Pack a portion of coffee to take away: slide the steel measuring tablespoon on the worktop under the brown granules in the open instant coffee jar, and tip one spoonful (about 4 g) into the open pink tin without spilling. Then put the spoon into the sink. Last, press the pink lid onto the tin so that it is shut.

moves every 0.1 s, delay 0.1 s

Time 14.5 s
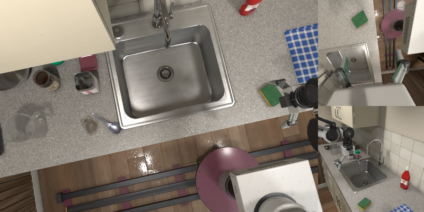C583 R596709281500600500522500402126e615600165

hold
B501500500
B505500498
B510500497
B516500495
B521500493
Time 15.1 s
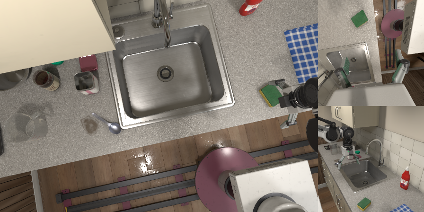C583 R594709280500600500521500402126e612600164

B527500491
B532501490
B537501489
B541501487
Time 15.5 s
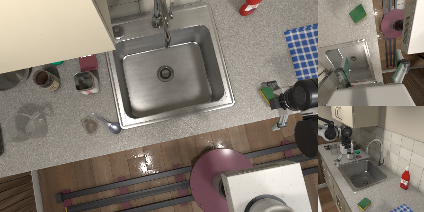C583 R586709278500600500519500402126e599600161

B545501485
B550502484
B554503483
B558505482
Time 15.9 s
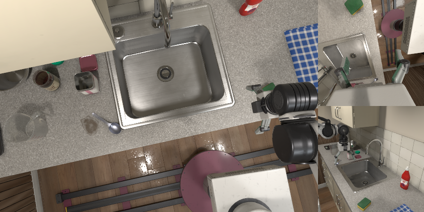C583 R572709275500600500515500401126e579600157

B562505480
B565506479
B568507479
B570509478
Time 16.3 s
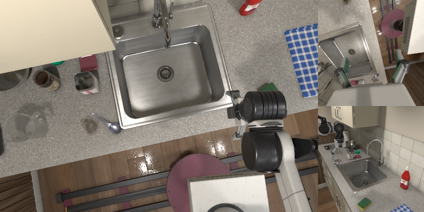C583 R552709270500600500509500400126e552600152

B573510477
B575512476
B576514476
B576515476
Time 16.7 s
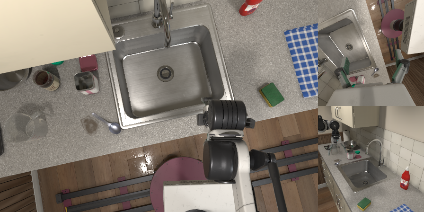C583 R530709264500600500502500400126e522600145

B577516476
B577517475
B577519475
B576520475
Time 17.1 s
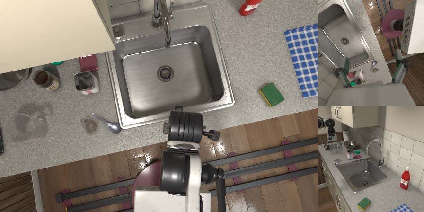C583 R506708257500600500495500400126e489600139

B575521476
B573522476
B571523477
B568524477
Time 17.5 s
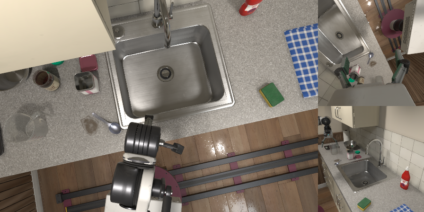C583 R485709250500600500489500401126e465600134

B566524478
B563523479
B560524480
B556524481
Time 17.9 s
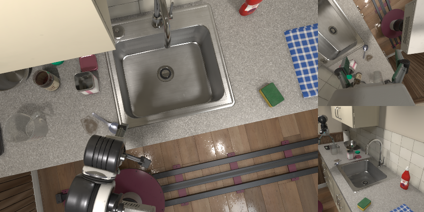C583 R461709242500600500482500402126e430600127

B552522482
B548521483
B544521484
B540519486
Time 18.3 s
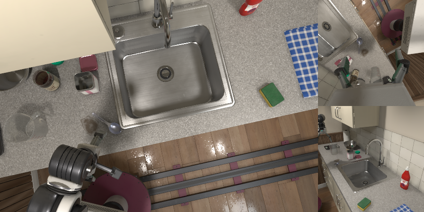C583 R444709236500600500477500403126e408600123

B535517488
B530516489
B526514490
B522511492
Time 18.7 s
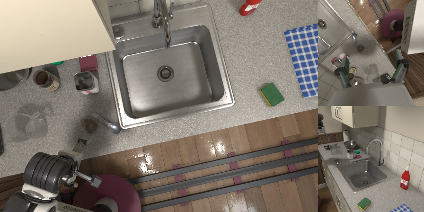C583 R432708231500600500474500403126e393600120

B517509494
B512506496
B507504497
hold
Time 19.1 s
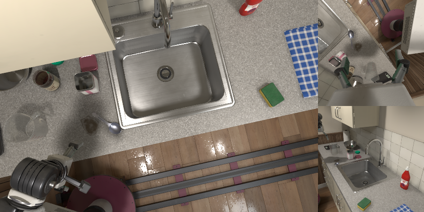C583 R426708229500600500472500404126e387600118

hold
hold
hold
hold
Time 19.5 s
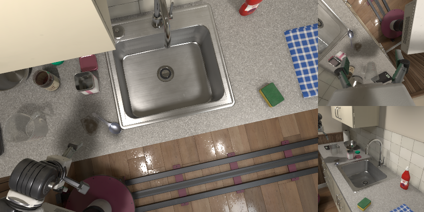C583 R426709229500600500472500404126e387600119

hold
hold
hold
R500501501500501500460
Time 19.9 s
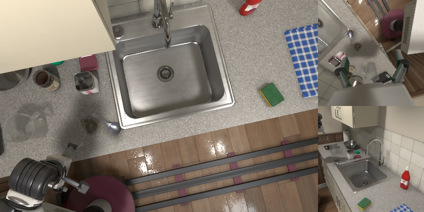C583 R426709229500600500472500404126e387600118

R500506506500506501460
R499512512501513502460
R498519519502522504460
R497524524503529505460
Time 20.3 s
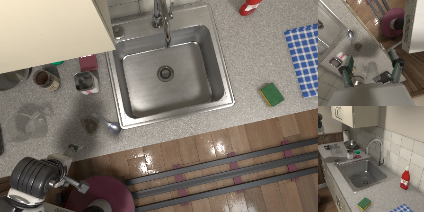C583 R426711231499600501465500406093e388600122

R497525526503535506460
R498525526504538506463
R498523525505540506500
R498522523506540505500
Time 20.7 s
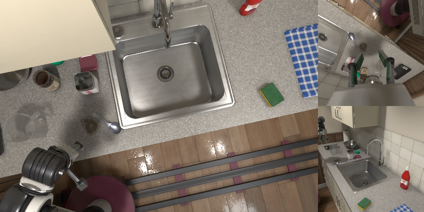C583 R425719239494600505433500426036e392600132

R498521522507541504500
R498521522507541504500
R499520521508541503500
R499519520508540502500
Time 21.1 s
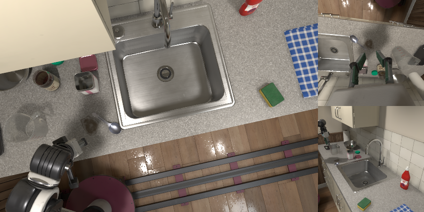C583 R424725246494599515407500462035e394600137

R500519519508540501500
R500518519508541500500
R500518519508541500500
R500518519508541499500
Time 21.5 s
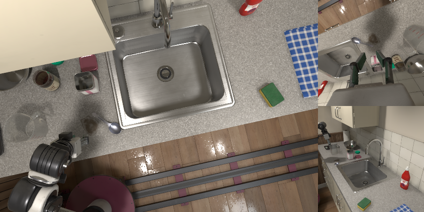C583 R424732253502597525400500506035e395601142

R500518518508540498500
R500517518507541497500
R500517518507541496500
R500518517506541495500
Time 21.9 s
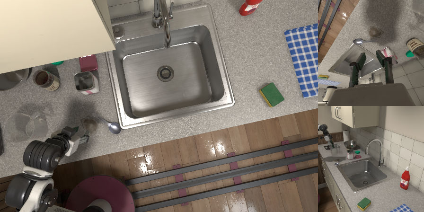C583 R424737258516594529413500549035e395602150

R500519517506541494500
R500519517505541494500
R500519518505541494500
R500519518504541493500
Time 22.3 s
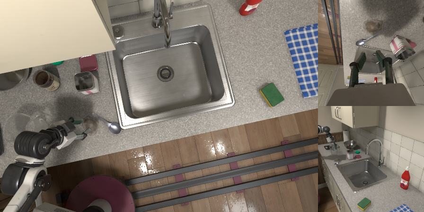C583 R424743264534591523442500582035e394606164

R500519518503541493500
R499520519502541492500
R499521519501541492500
R499524519500541492500
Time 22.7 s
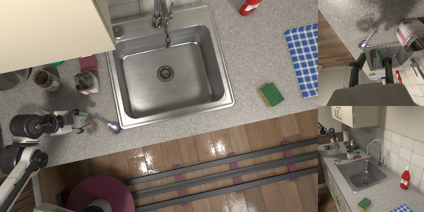C583 R424749270548588508484500599035e392613181

R499527518499541492500
R499530516498540492500
R498534514498538493500
R498537511497534494500
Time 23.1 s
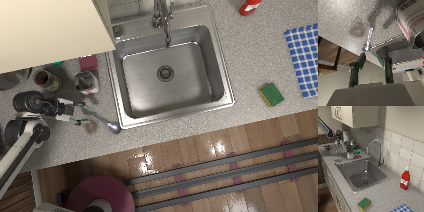C583 R424758275553583484528500596035e391626200

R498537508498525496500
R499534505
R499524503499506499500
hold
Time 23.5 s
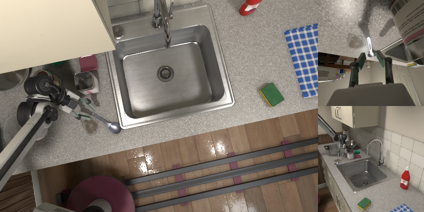C583 R424769278551580469552500585035e391637212

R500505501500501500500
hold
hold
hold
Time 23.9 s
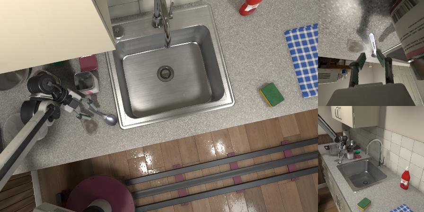C583 R423771278551580468553500585035e391638213

hold
R502500501502499504500
R503501503505498508500
R505501505509498515500
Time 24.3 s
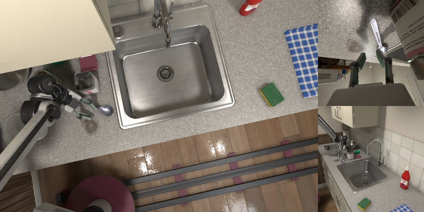C583 R424771278550581469553500585035e392637212

R507502506513497520500
R508502508515496525500
R508502508516495528500
R507501509516496528500
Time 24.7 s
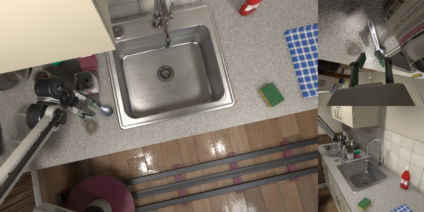C583 R426772280532593481550501587035e399631205

R507500508514496525500
R505499506510498517500
hold
hold
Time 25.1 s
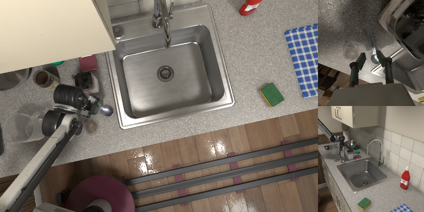C583 R428772282508600495546501589035e406628201

R500500501
hold
hold
R496504504501497501500
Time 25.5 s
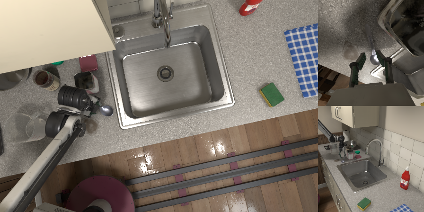C583 R428772283506600496546501589035e406627200

R493507508502494503500
R490511512503492504500
R490513513502493504500
R493514509502495503500
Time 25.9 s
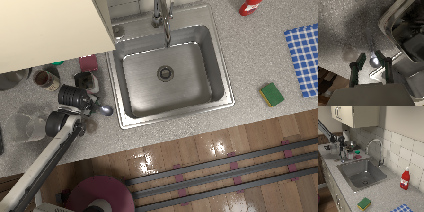C583 R426774285504600498541500591035e406629203

R496515505
R498513502501498501500
R499511501
R500508501
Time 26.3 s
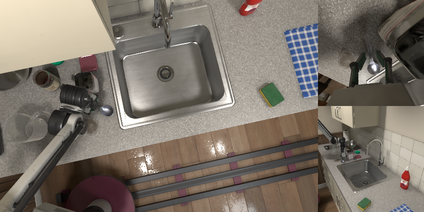C583 R424779287502600500538500593035e406632205

R500504500
hold
hold
hold
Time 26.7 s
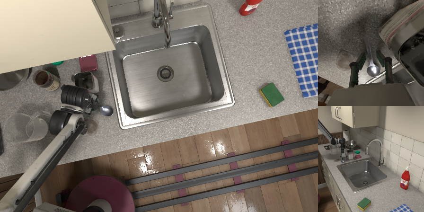C583 R424780287501600500537500593035e407633206

R500500500500500500466
hold
hold
hold
hold
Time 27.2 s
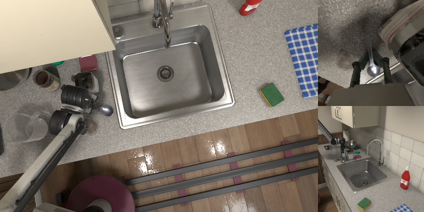C583 R424780287501600500537500593014e407633206

hold
hold
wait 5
R501498496499499499500
R502494489499497499500
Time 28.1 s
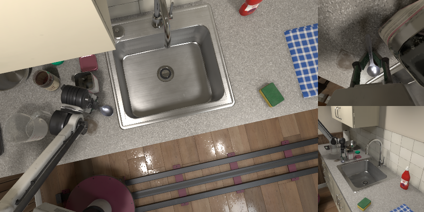C583 R424780287502600500537500593013e407633206

R504493479499495499500
R506494471499492500500
R506499470500492500500
R505503475499493500500
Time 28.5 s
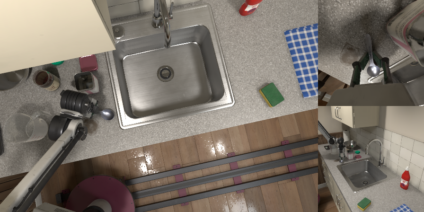C583 R426779280502600499531500595013e407629202

R503506483499495500500
hold
hold
hold
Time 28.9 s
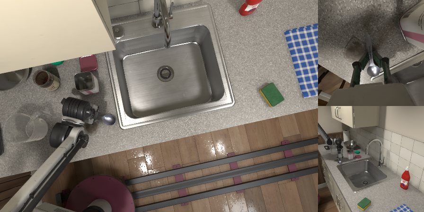C583 R427780275502600499527501596013e408629201

hold
R500500500
R500500500501500500521
hold
hold
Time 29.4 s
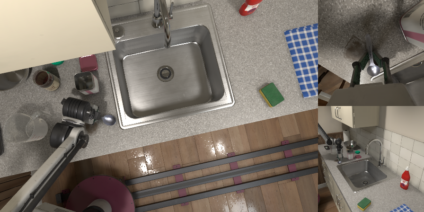C583 R427780275502600499527500596024e408629201

R500500500500500500500
R500498500
R498491500499500498500
R496482501499500495500
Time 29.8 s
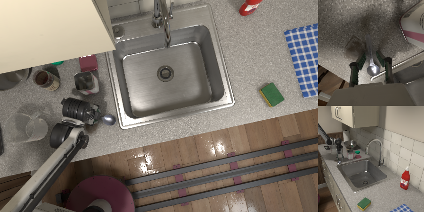C583 R427779275502600499527500596035e408628201

R491479502497500488500
R486480503495500481500
R482487505493500474500
R480491506492500470500
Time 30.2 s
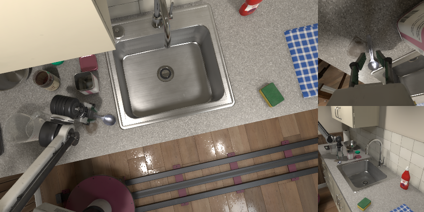C583 R423773276519598495527500596034e400626199

R479494506492500469500
R480495506492500470500
R480496506493500475500
R483496505495500480500
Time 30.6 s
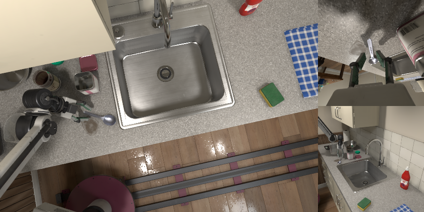C583 R417772278549586487526500596034e389631206

R488498504497500487500
R494499502498500493500
hold
hold
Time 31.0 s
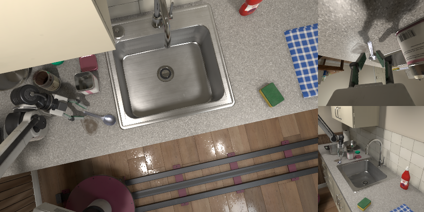C583 R414771279558580485526499596034e384634209

hold
hold
R501502500
R502504500
R504505499
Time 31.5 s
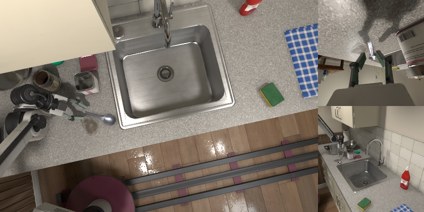C583 R414772279558580484526500596034e384634209

R504506499
R505506499500501500500
R504506499
R504506499
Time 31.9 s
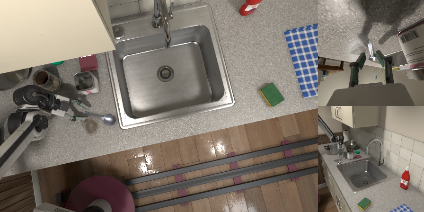C583 R415773278558580484527500596034e385636210

R504505499
R505505499
R505506499500501500500
R505506499
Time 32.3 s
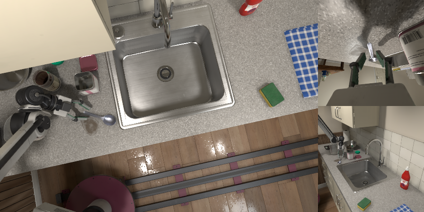C583 R417775278558580484527500596034e385636211

R504506499
R504506499
R504506499
R503506499
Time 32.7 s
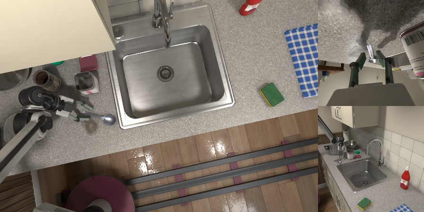C583 R418777278558580483528500596034e386638212

R502506500499501500500
R500505500
R500505500
R500505500
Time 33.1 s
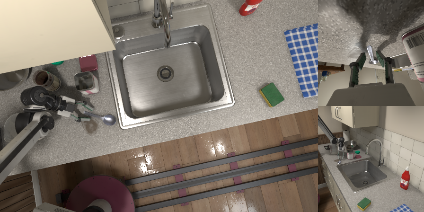C583 R418779278558580482529500596034e386639214

R500505500
R500505500
R500505500
R500500500
hold
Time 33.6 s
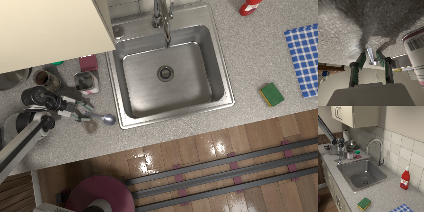C583 R419780278558579482529500596034e386640214

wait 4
R500502500
R500503500
hold
hold
R500503500500500501490
R500503500500500501490
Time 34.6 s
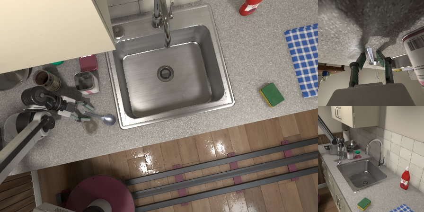C583 R419780278558579482529500596034e386640214

R500503500500500501490
R500503500500500500469
R501503500
hold
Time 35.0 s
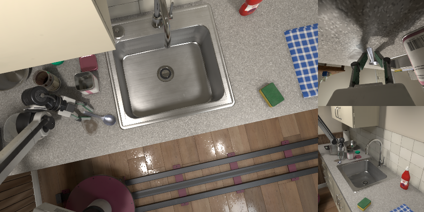C583 R418780278558580483529500596016e386640214

hold
hold
hold
hold
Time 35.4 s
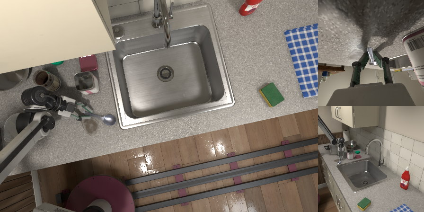C583 R418780278558580483529500596015e386640214

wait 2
R500490500
R498476502
R492459505
R483449510501499500500
R470450517502497500500
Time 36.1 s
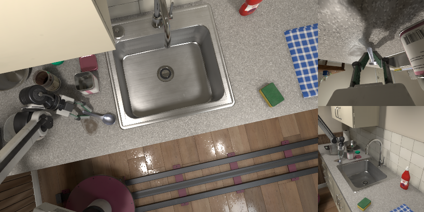C583 R417772278557580483529500596015e386634209

R460456523503496500500
R451466526504494500500
R446473527505492500500
R443478526507489501500
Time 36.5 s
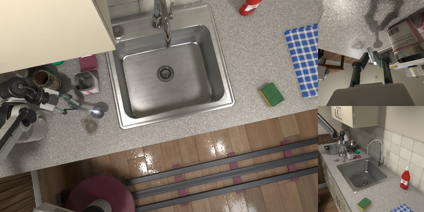C583 R405759285558581488525497597015e380629203

R443479524509487502500
R443479521511484503500
R443478519513482504500
R444478517514479505500
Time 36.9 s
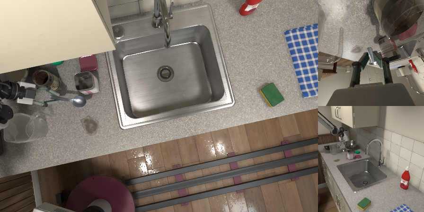C583 R387752293557582503511488599015e373625197

R446477515515478507500
R448477515515477508500
R449476516515477509500
R451477516514478509500
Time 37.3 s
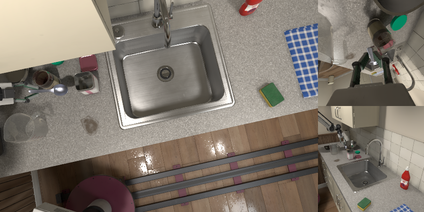C583 R369744298547583529489473596015e371618187

R454479516513479509500
R464489513510483507500
R474500510507487506500
R486506506
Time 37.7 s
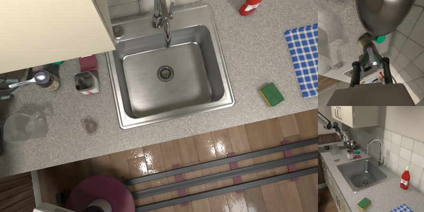C583 R356739302532582548472460587015e371615181

R494505503502496502500
R498502500
hold
hold
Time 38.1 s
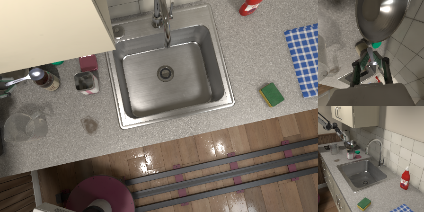C583 R353740303527581551469457585015e370615181

hold
R501501501502502504500
R502502501503503510500
R503503502505506517500
R505503502506507523500
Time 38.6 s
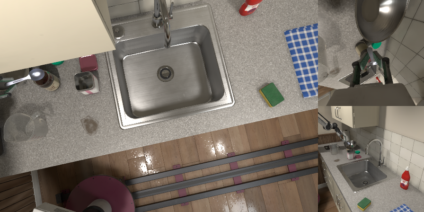C583 R353741303524582552473454585015e372615181

R507500503504508527500
R509497504500508529500
R511493506496507530500
R513490508492507530500
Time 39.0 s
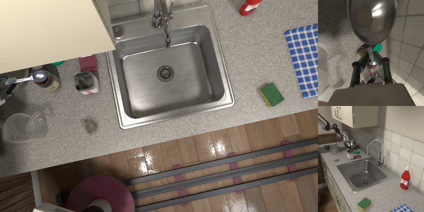C583 R355741304505585553495447585015e378613179

R516490509491507531500
R518492510491508530500
R521498510492510530500
R522503510493513528500
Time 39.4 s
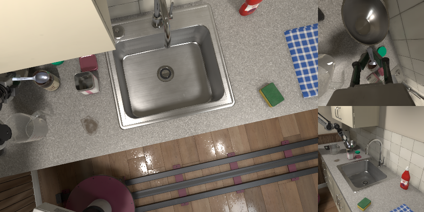C583 R360738307480587545519458589015e385613181

R522508510493513528500
R521511508493511527500
R518511508492502526500
R515510506492493526500
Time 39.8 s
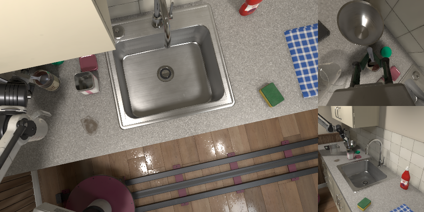C583 R367740310461581543541474587015e392617188

R514509506492486525500
R513509506492482524500
R510511505493479518500
R506514503495477511500
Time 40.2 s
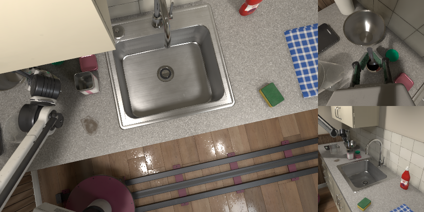C583 R371744312435571529533493594015e400627200

R503516501496476505500
R501517500497477501500
R501514500497482497500
R501510500498487494500
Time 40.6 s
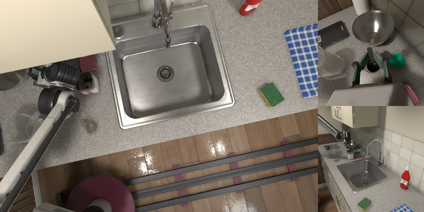C583 R372748313426567508509498600015e403636210

R502506500499493491500
R503504500500497490500
R503503500500499490500
R503502500500500490500
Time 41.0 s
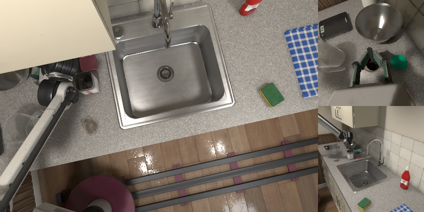C583 R373751313432573501501499600015e401636210

R503502500500500491500
R502502500500500493500
R502501500500500495500
hold
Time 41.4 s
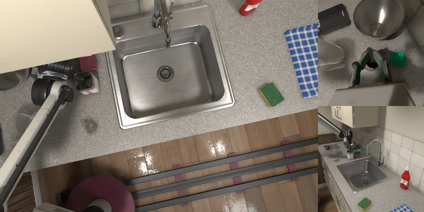C583 R374751313439579501500499600015e400635209

hold
hold
hold
hold
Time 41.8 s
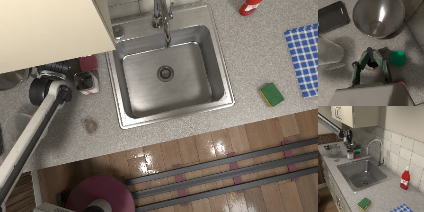C583 R374751313440580501500499600015e400635209

hold
hold
hold
hold
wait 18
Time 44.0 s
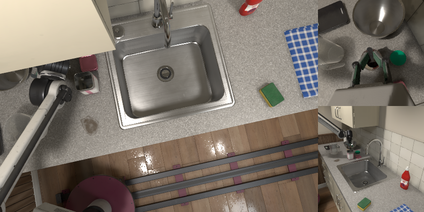C583 R374751313440580501500499600015e400635209

hold
hold
hold
hold
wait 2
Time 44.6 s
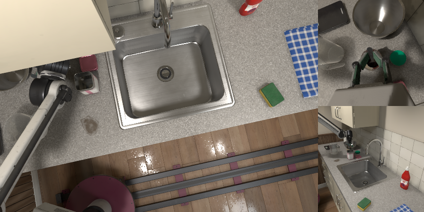C583 R374751313440580501500499600015e400635209

hold
hold
hold
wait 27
R498498500499500498500
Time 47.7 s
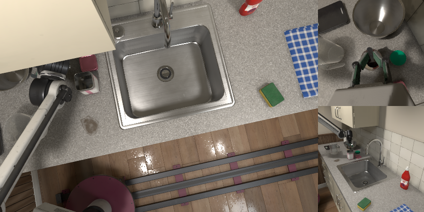C583 R374751313440580501500499600015e400635209

R495496500499500495500
R491493501499500490500
R489490501499501487500
R488487501500502486500
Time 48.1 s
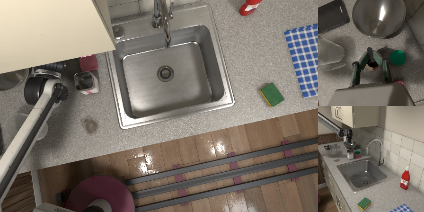C583 R372750313447585500500500600015e397633207

R489486500501504486500
R490486498505510488500
R490486498509516488500
R489487497513520488500
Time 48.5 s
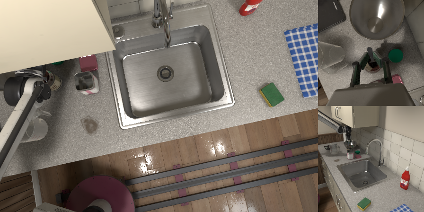C583 R369745313460591507509496600015e392626201

R488487496515522488500
R487488495516518488500
R487489493516513488500
R486490491514501488500
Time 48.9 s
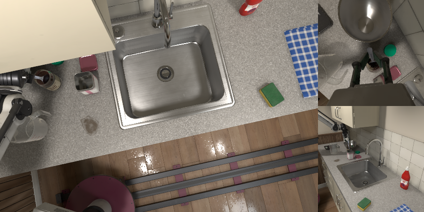C583 R365742311475592529527478594015e387618189

R486492489512490488500
R487495487507481486500
R489498486504476484500
R490501486501474482500
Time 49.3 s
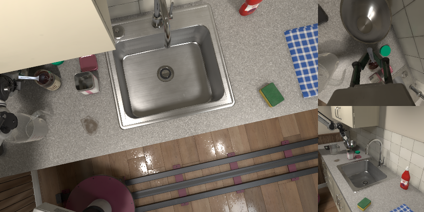C583 R361740307484592536509465593015e384614183

R491503486500474481500
R492505486499476478500
R493507486499478476500
R494507487498479475500
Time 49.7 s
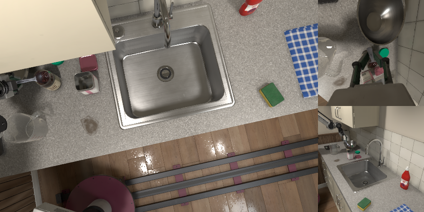C583 R358741303496594533476467591015e380614182

R497505487497479475500
R499503488496479475500
R501501489496480475500
R501502490500484473500
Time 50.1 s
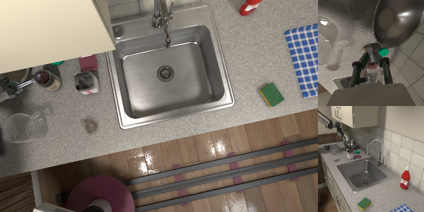C583 R358742299514594532448480583015e376614182

R501503492504488472500
R500503493507492474500
R500503495508494478500
R501502497506496485500
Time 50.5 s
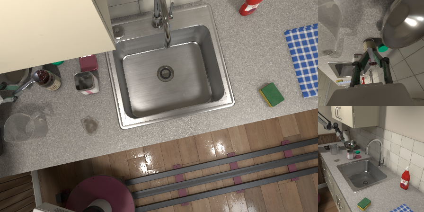C583 R358743297535585539435492575015e370616182

R501501498504498490500
R500501499502499495500
hold
hold
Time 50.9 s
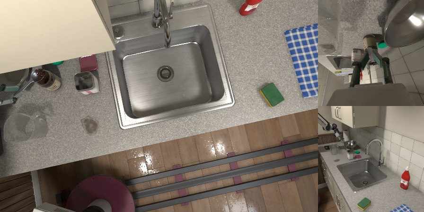C583 R358744296541580543433495574015e368617183

hold
hold
hold
R508494502500504500500
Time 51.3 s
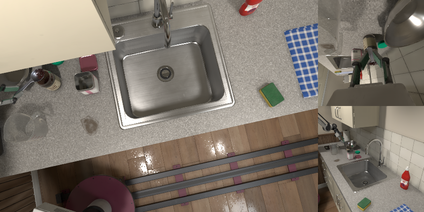C583 R358744296541580543433495574015e368617183

R516489504501509501500
R527490507501515501500
R534496510502520502500
R538501513502524502500
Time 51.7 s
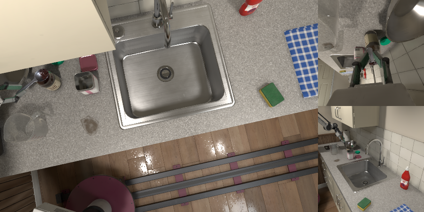C583 R365741298546580538443494582015e370617184

R540503516502526502500
R542503517502527502500
R543504518503527501500
R545504517503526501500
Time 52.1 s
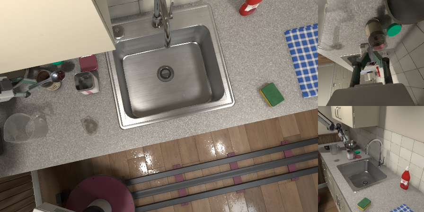C583 R377742303553581526469490595015e373621191

R545505516503524501500
R539510513502519501500
R529516510501514500500
R517515506501509500500
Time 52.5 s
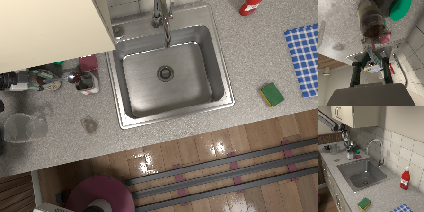C583 R390745308556581515492488599015e376626199

hold
hold
hold
hold
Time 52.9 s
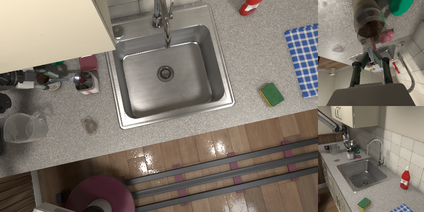C583 R392747309557581513496487599015e376628201

hold
hold
R500497500502500504500
R501494499505500510500
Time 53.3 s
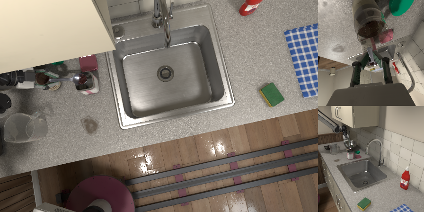C583 R392747309556581513496487599015e377628201

R503490499509500518500
R505487498512500524500
R507486497515500528500
R508484496516500531500
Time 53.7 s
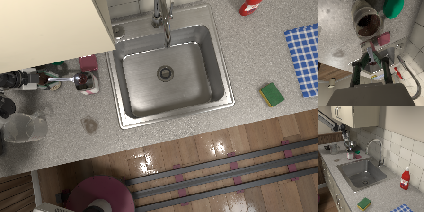C583 R393744308538590522500476597015e383620193

R511484495515500532500
R513484496513501533500
R517484499508502534500
R520484502504502535500
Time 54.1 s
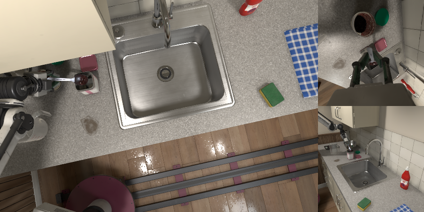C583 R397739307505594535512465593015e392614182

R523485503500502536500
R525486504499502536500
R526488503498502536500
R528490503498501536500
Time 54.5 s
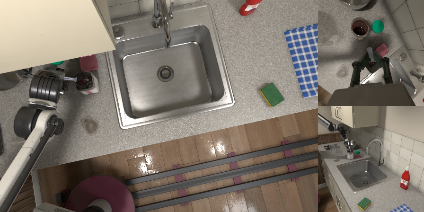C583 R404735308471589534526473593015e402615183

R530492503497500537500
R531493503497499537500
R533495503497498537500
R533497503497497536500
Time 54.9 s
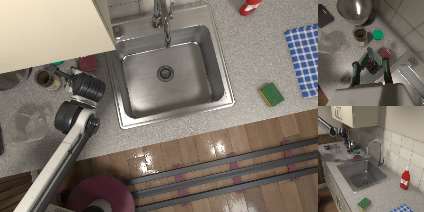C583 R413733309438572532534489593015e415622191

R534501503496496536500
R533504503496496535500
R530506503496497533500
R526507502497497529500
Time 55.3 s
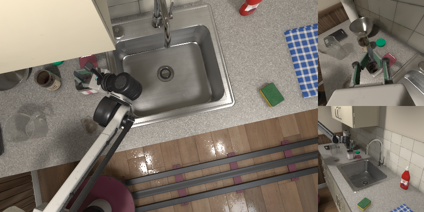C583 R424733310415545527532506594015e429637203

R520506501498498522500
R514505500499498515500
hold
hold
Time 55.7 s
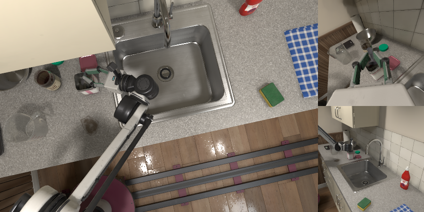C583 R429735311407528524529513595015e436647208

hold
hold
hold
hold
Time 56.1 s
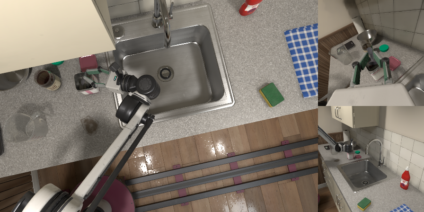C583 R429735311407527524528514595015e437648208

R497486500500500497500
R494473500500500493500
R491459499500500488500
R492457499501499485500
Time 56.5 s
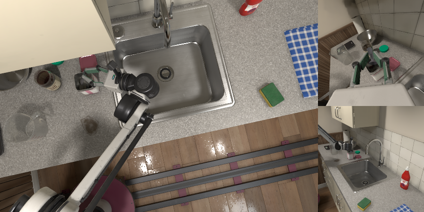C583 R428729311408532524529512595015e434642205

R501466500503493481500
R512480502506487478500
R523495502508480474500
R529505502509477472500
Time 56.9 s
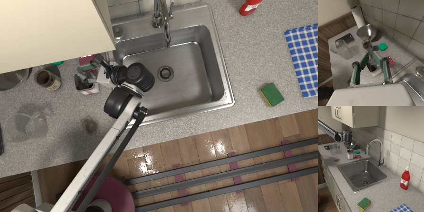C583 R430720311416551516520501598015e429635201

R531514502510476470500
R532522502511475470500
R533533504513475470500
R534543506515475470500
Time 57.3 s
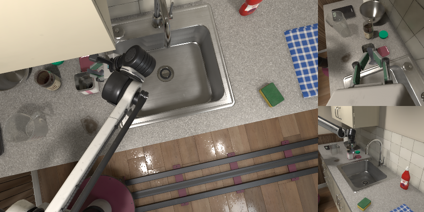C583 R440726312433574504491487599015e428637203

R535552508517475471500
R534558508518475472500
R533561506518473474500
R530562505517471476500
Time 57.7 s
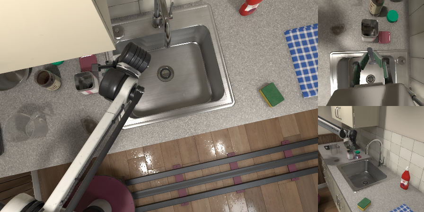C583 R451743314457590505460476588015e427640206

R527562504516469479500
R525561504515467481500
R524560505515466482500
R525559506514465483500
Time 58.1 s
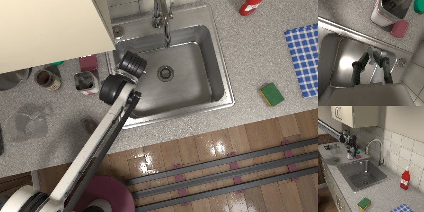C583 R459763316475596509427475564015e428645210

R527559507514465483500
R529558508513465483500
R531557510513465483500
R531556512513466484500
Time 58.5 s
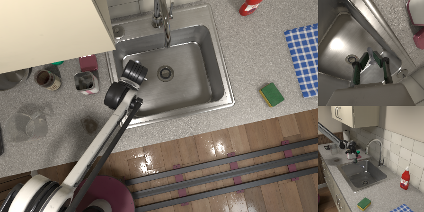C583 R467779318486598516407481532015e431651213

R529555514512469485500
R526553513511473487500
R521550511508479490500
R515546508506485493500
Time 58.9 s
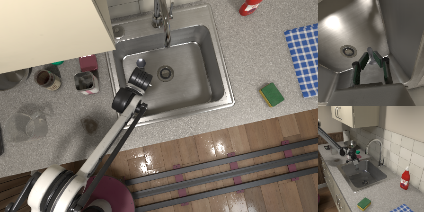C583 R476798323494596526400496495015e436665219

R509542505
R504538502502496498500
R501533500
R500528500
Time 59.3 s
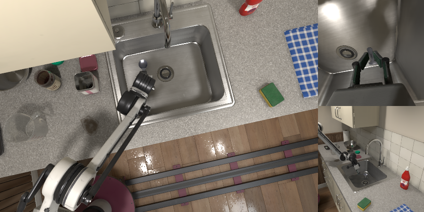C583 R479811324496596529401499487015e439675222

R500524500
R500522500
R500516500
R500510500
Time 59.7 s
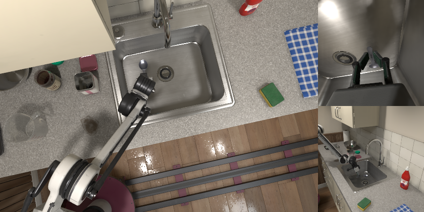C583 R479818324496596529401500487015e440680224

hold
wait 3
R500501500
R500503500
R500505500
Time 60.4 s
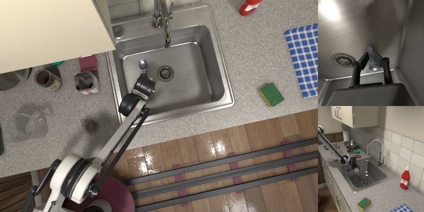C583 R479819324496596529401500487015e440681224

R500507500
R500507500
R500507500
R500507500
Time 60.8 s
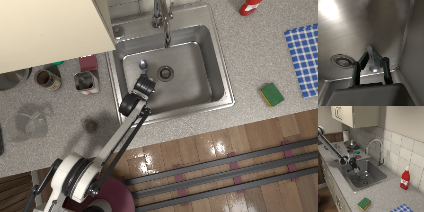C583 R479821324496596529401499487015e440683225

R500507500
R500508500
R500507500
R500500500
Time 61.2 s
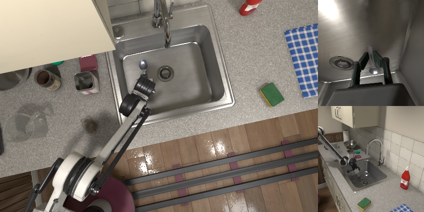C583 R479823324496596529401500487015e440684225

hold
hold
hold
hold
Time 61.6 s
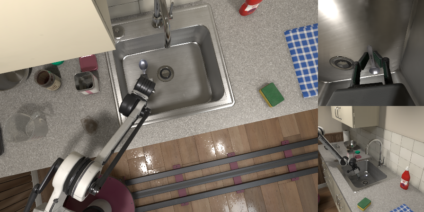C583 R479823324496596529401500487014e440684225

hold
R500500500500500500540
R500500500500500500540
R500500500500500499540
R501500500500500500540
R501500500500500500540
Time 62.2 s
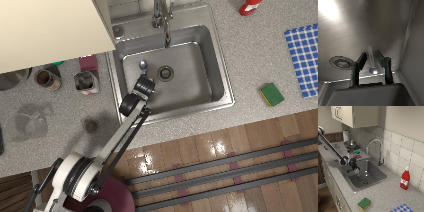C583 R479823324496596529401500487042e440684225

R500500500500500500539
hold
hold
R500500500
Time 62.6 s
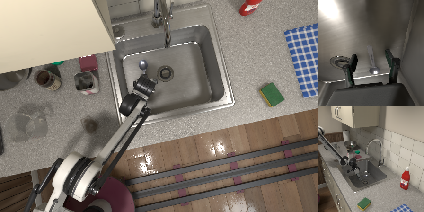C583 R479823324496596529401500487088e440684225

hold
R500496500
R500483500500499500500
R499467501499498499500
R497451504495492498500
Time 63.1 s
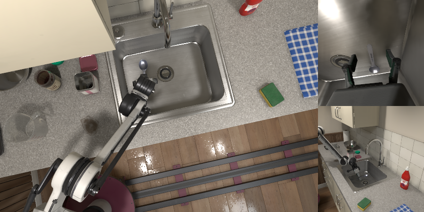C583 R479819324496596529401500486089e439680224

R493441508491486496500
R488438512485478494500
R484439514482473491500
R480442515480470489500
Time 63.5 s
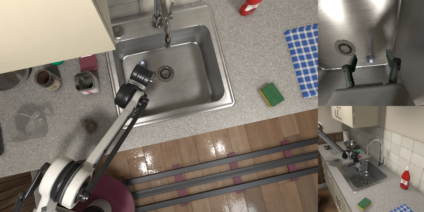C583 R476802326497598518404502471088e436673223

R476446516480468488500
R471450515481467487500
R467456514483467485500
R461465513485467483500
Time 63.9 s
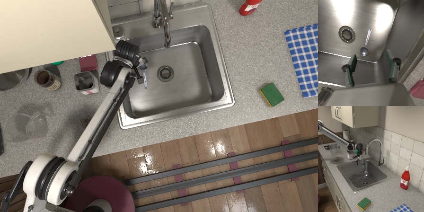C583 R468784331509599496424504436088e424669226

R455473512487467482500
R449479511488467481500
R446483511489467480500
R444485510490467480500
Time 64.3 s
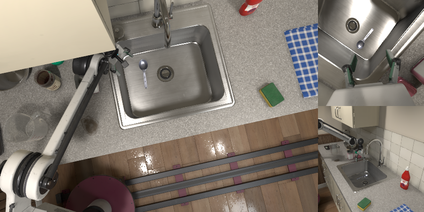C583 R453776335532594490453507412088e410666229

R443486510491466480500
R443487510491466480500
R443487508492467480500
R443488506494468482500
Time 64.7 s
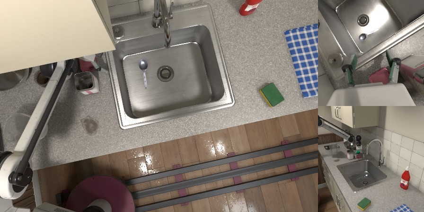C583 R435771338554584498490504401088e396662228

R446490502496471486500
R454492499498476491500
R465495497499483495500
R479497497500490498500
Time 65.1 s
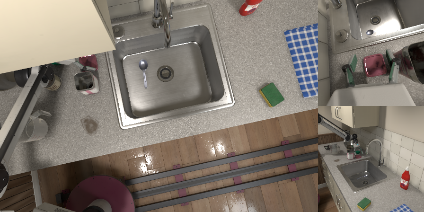C583 R419769338563577512518500402088e386656225

hold
hold
R499500500
hold
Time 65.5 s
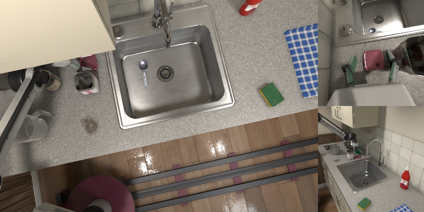C583 R417768337563576515523500403088e384654224

hold
R499507499
R497516497
R497523496499500500500
R497525497
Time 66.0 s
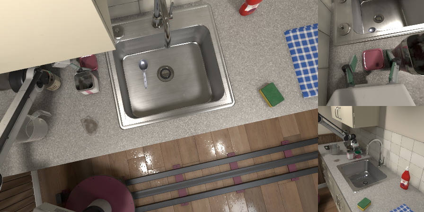C583 R416772337563576515522500403088e384656225

R499523498
R499520499
R500514499
hold
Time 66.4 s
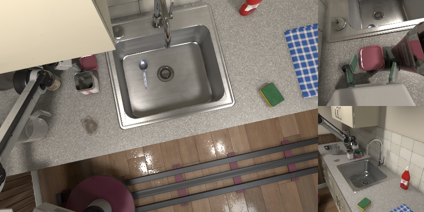C583 R416778336563576514523500403089e384660228

hold
R500501500
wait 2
R500500500500500500460
R500500500500500500460
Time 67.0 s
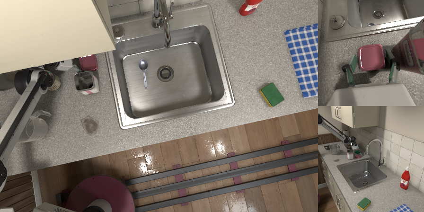C583 R416779336563577514522500403088e384661228

R500500500500500500460
R500500500500500500460
R500500500500500500490
R500500500500500500490
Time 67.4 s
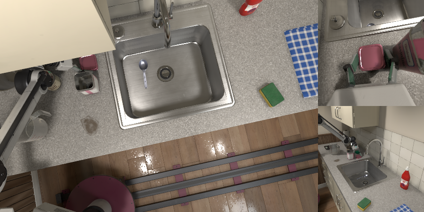C583 R416779336563577514522500403079e384661228

R500497500500500500490
R501488501
R503476501
R504463501
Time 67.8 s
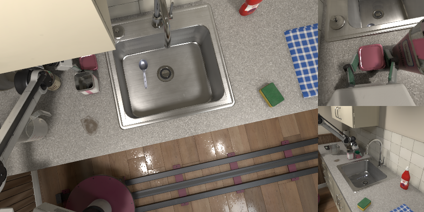C583 R416778336563577514522500403079e384659227

R504454501500501500500
R502448500
R501445499500502500500
R500444497
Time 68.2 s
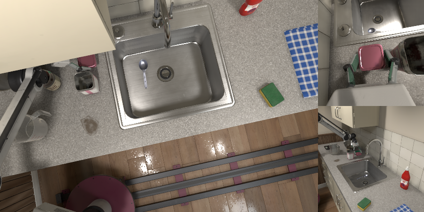C583 R417764337563577513522499402079e385650222

R499449492500502500500
R498463482
R496478475
R496491473
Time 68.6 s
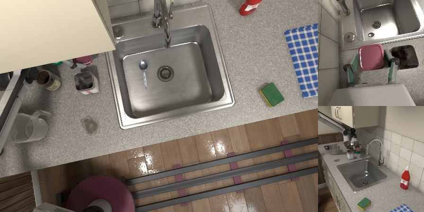C583 R416748333563577512520500402079e385641215

R497497477
R498499486
hold
hold
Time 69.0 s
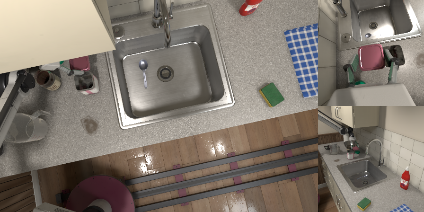C583 R416747327563577513520500402079e384637212

hold
R501500490498501496500
R501500480496501493500
R500500470494500490500
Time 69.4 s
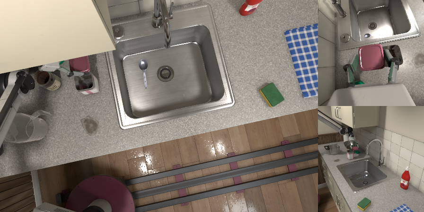C583 R416747324565575511519498402079e384637211

R500500467493500489500
R500503468492500488500
R500505472492501488500
R501509480493501490500
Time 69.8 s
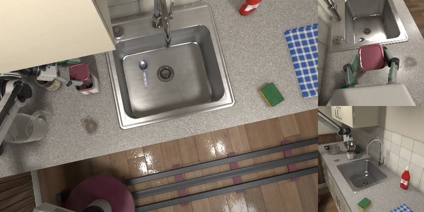C583 R416748314574567506519488403079e381636210

R502510488494501492500
R504509493
R506505494
R507502494501500501500
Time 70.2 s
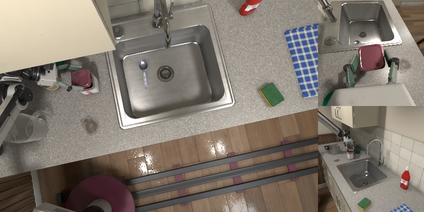C583 R417750311578562502517482403079e380639212

R507502495503500504500
R506503497505500508500
R505503497507500510500
R504503498508500512500
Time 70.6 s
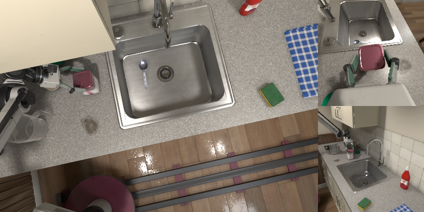C583 R419751309574567505518487402079e382636210

R503503498508500512500
R502503498507500511500
R502504498506500509500
R502503499504500506500
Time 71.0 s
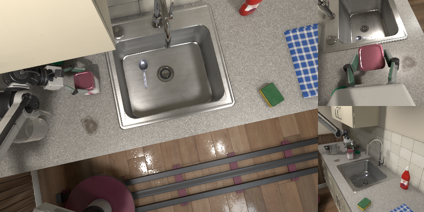C583 R420752309566575510519497402079e385631206

hold
hold
R500500500
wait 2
R500501500
R500503500
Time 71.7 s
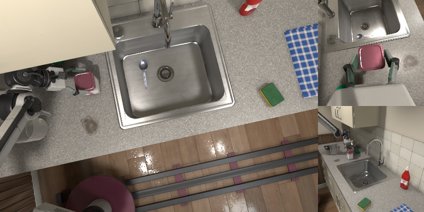C583 R420753309564576512519499402079e386631205

R500505500
R500506500
R500506500
R500506500
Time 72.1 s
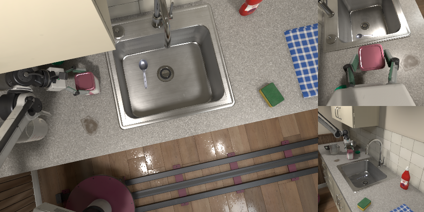C583 R420754309564576512519499402079e386631206

R500506500
R500507500
R500509500
R500510500
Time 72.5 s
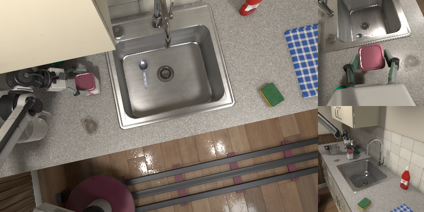C583 R420755309564576512519500402079e386632207

R500512500
R500501501
hold
hold
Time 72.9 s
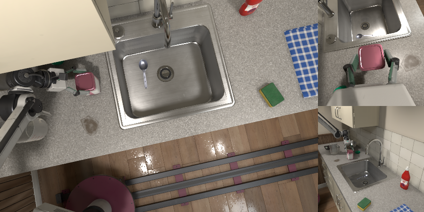C583 R420755309564576512519500402079e386632207

hold
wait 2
R500501500500500501524
hold
hold
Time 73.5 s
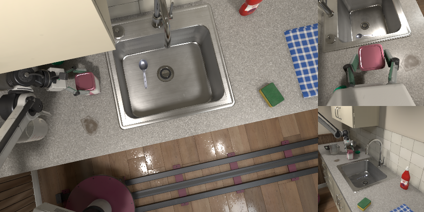C583 R420755309564576512519500402087e386632207

hold
hold
hold
R499497499
R496487497
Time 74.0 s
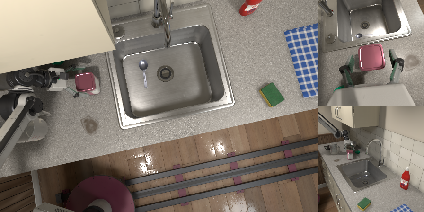C583 R420755309563576512519500402104e386632207

R492478492
R490472480
R490473467
R492478454
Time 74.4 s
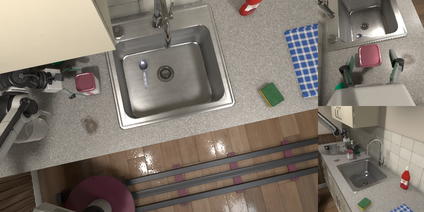C583 R417748304563577512519500402104e385626200

R494483446
R495487444
R496489447
R497492458
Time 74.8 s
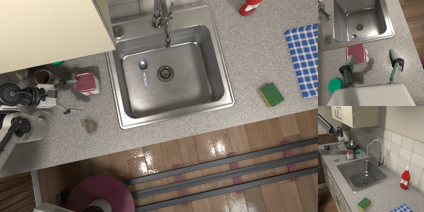C583 R416743287563576512519500402104e385617188

R498495470
hold
R499499493
hold
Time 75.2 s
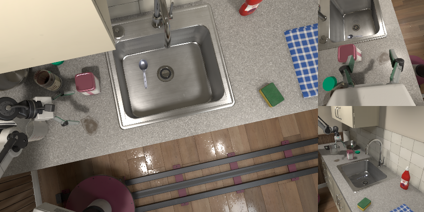C583 R415741280563576512519500402104e385614182

hold
hold
hold
hold
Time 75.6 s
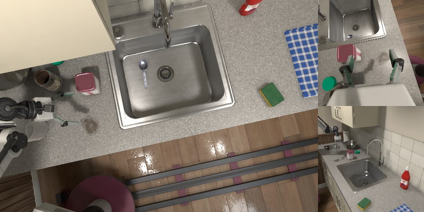C583 R415741279563576512519500402104e385614182

hold
hold
hold
hold
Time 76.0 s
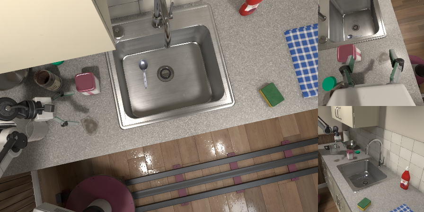C583 R415741279563576512519500402104e385614182

done
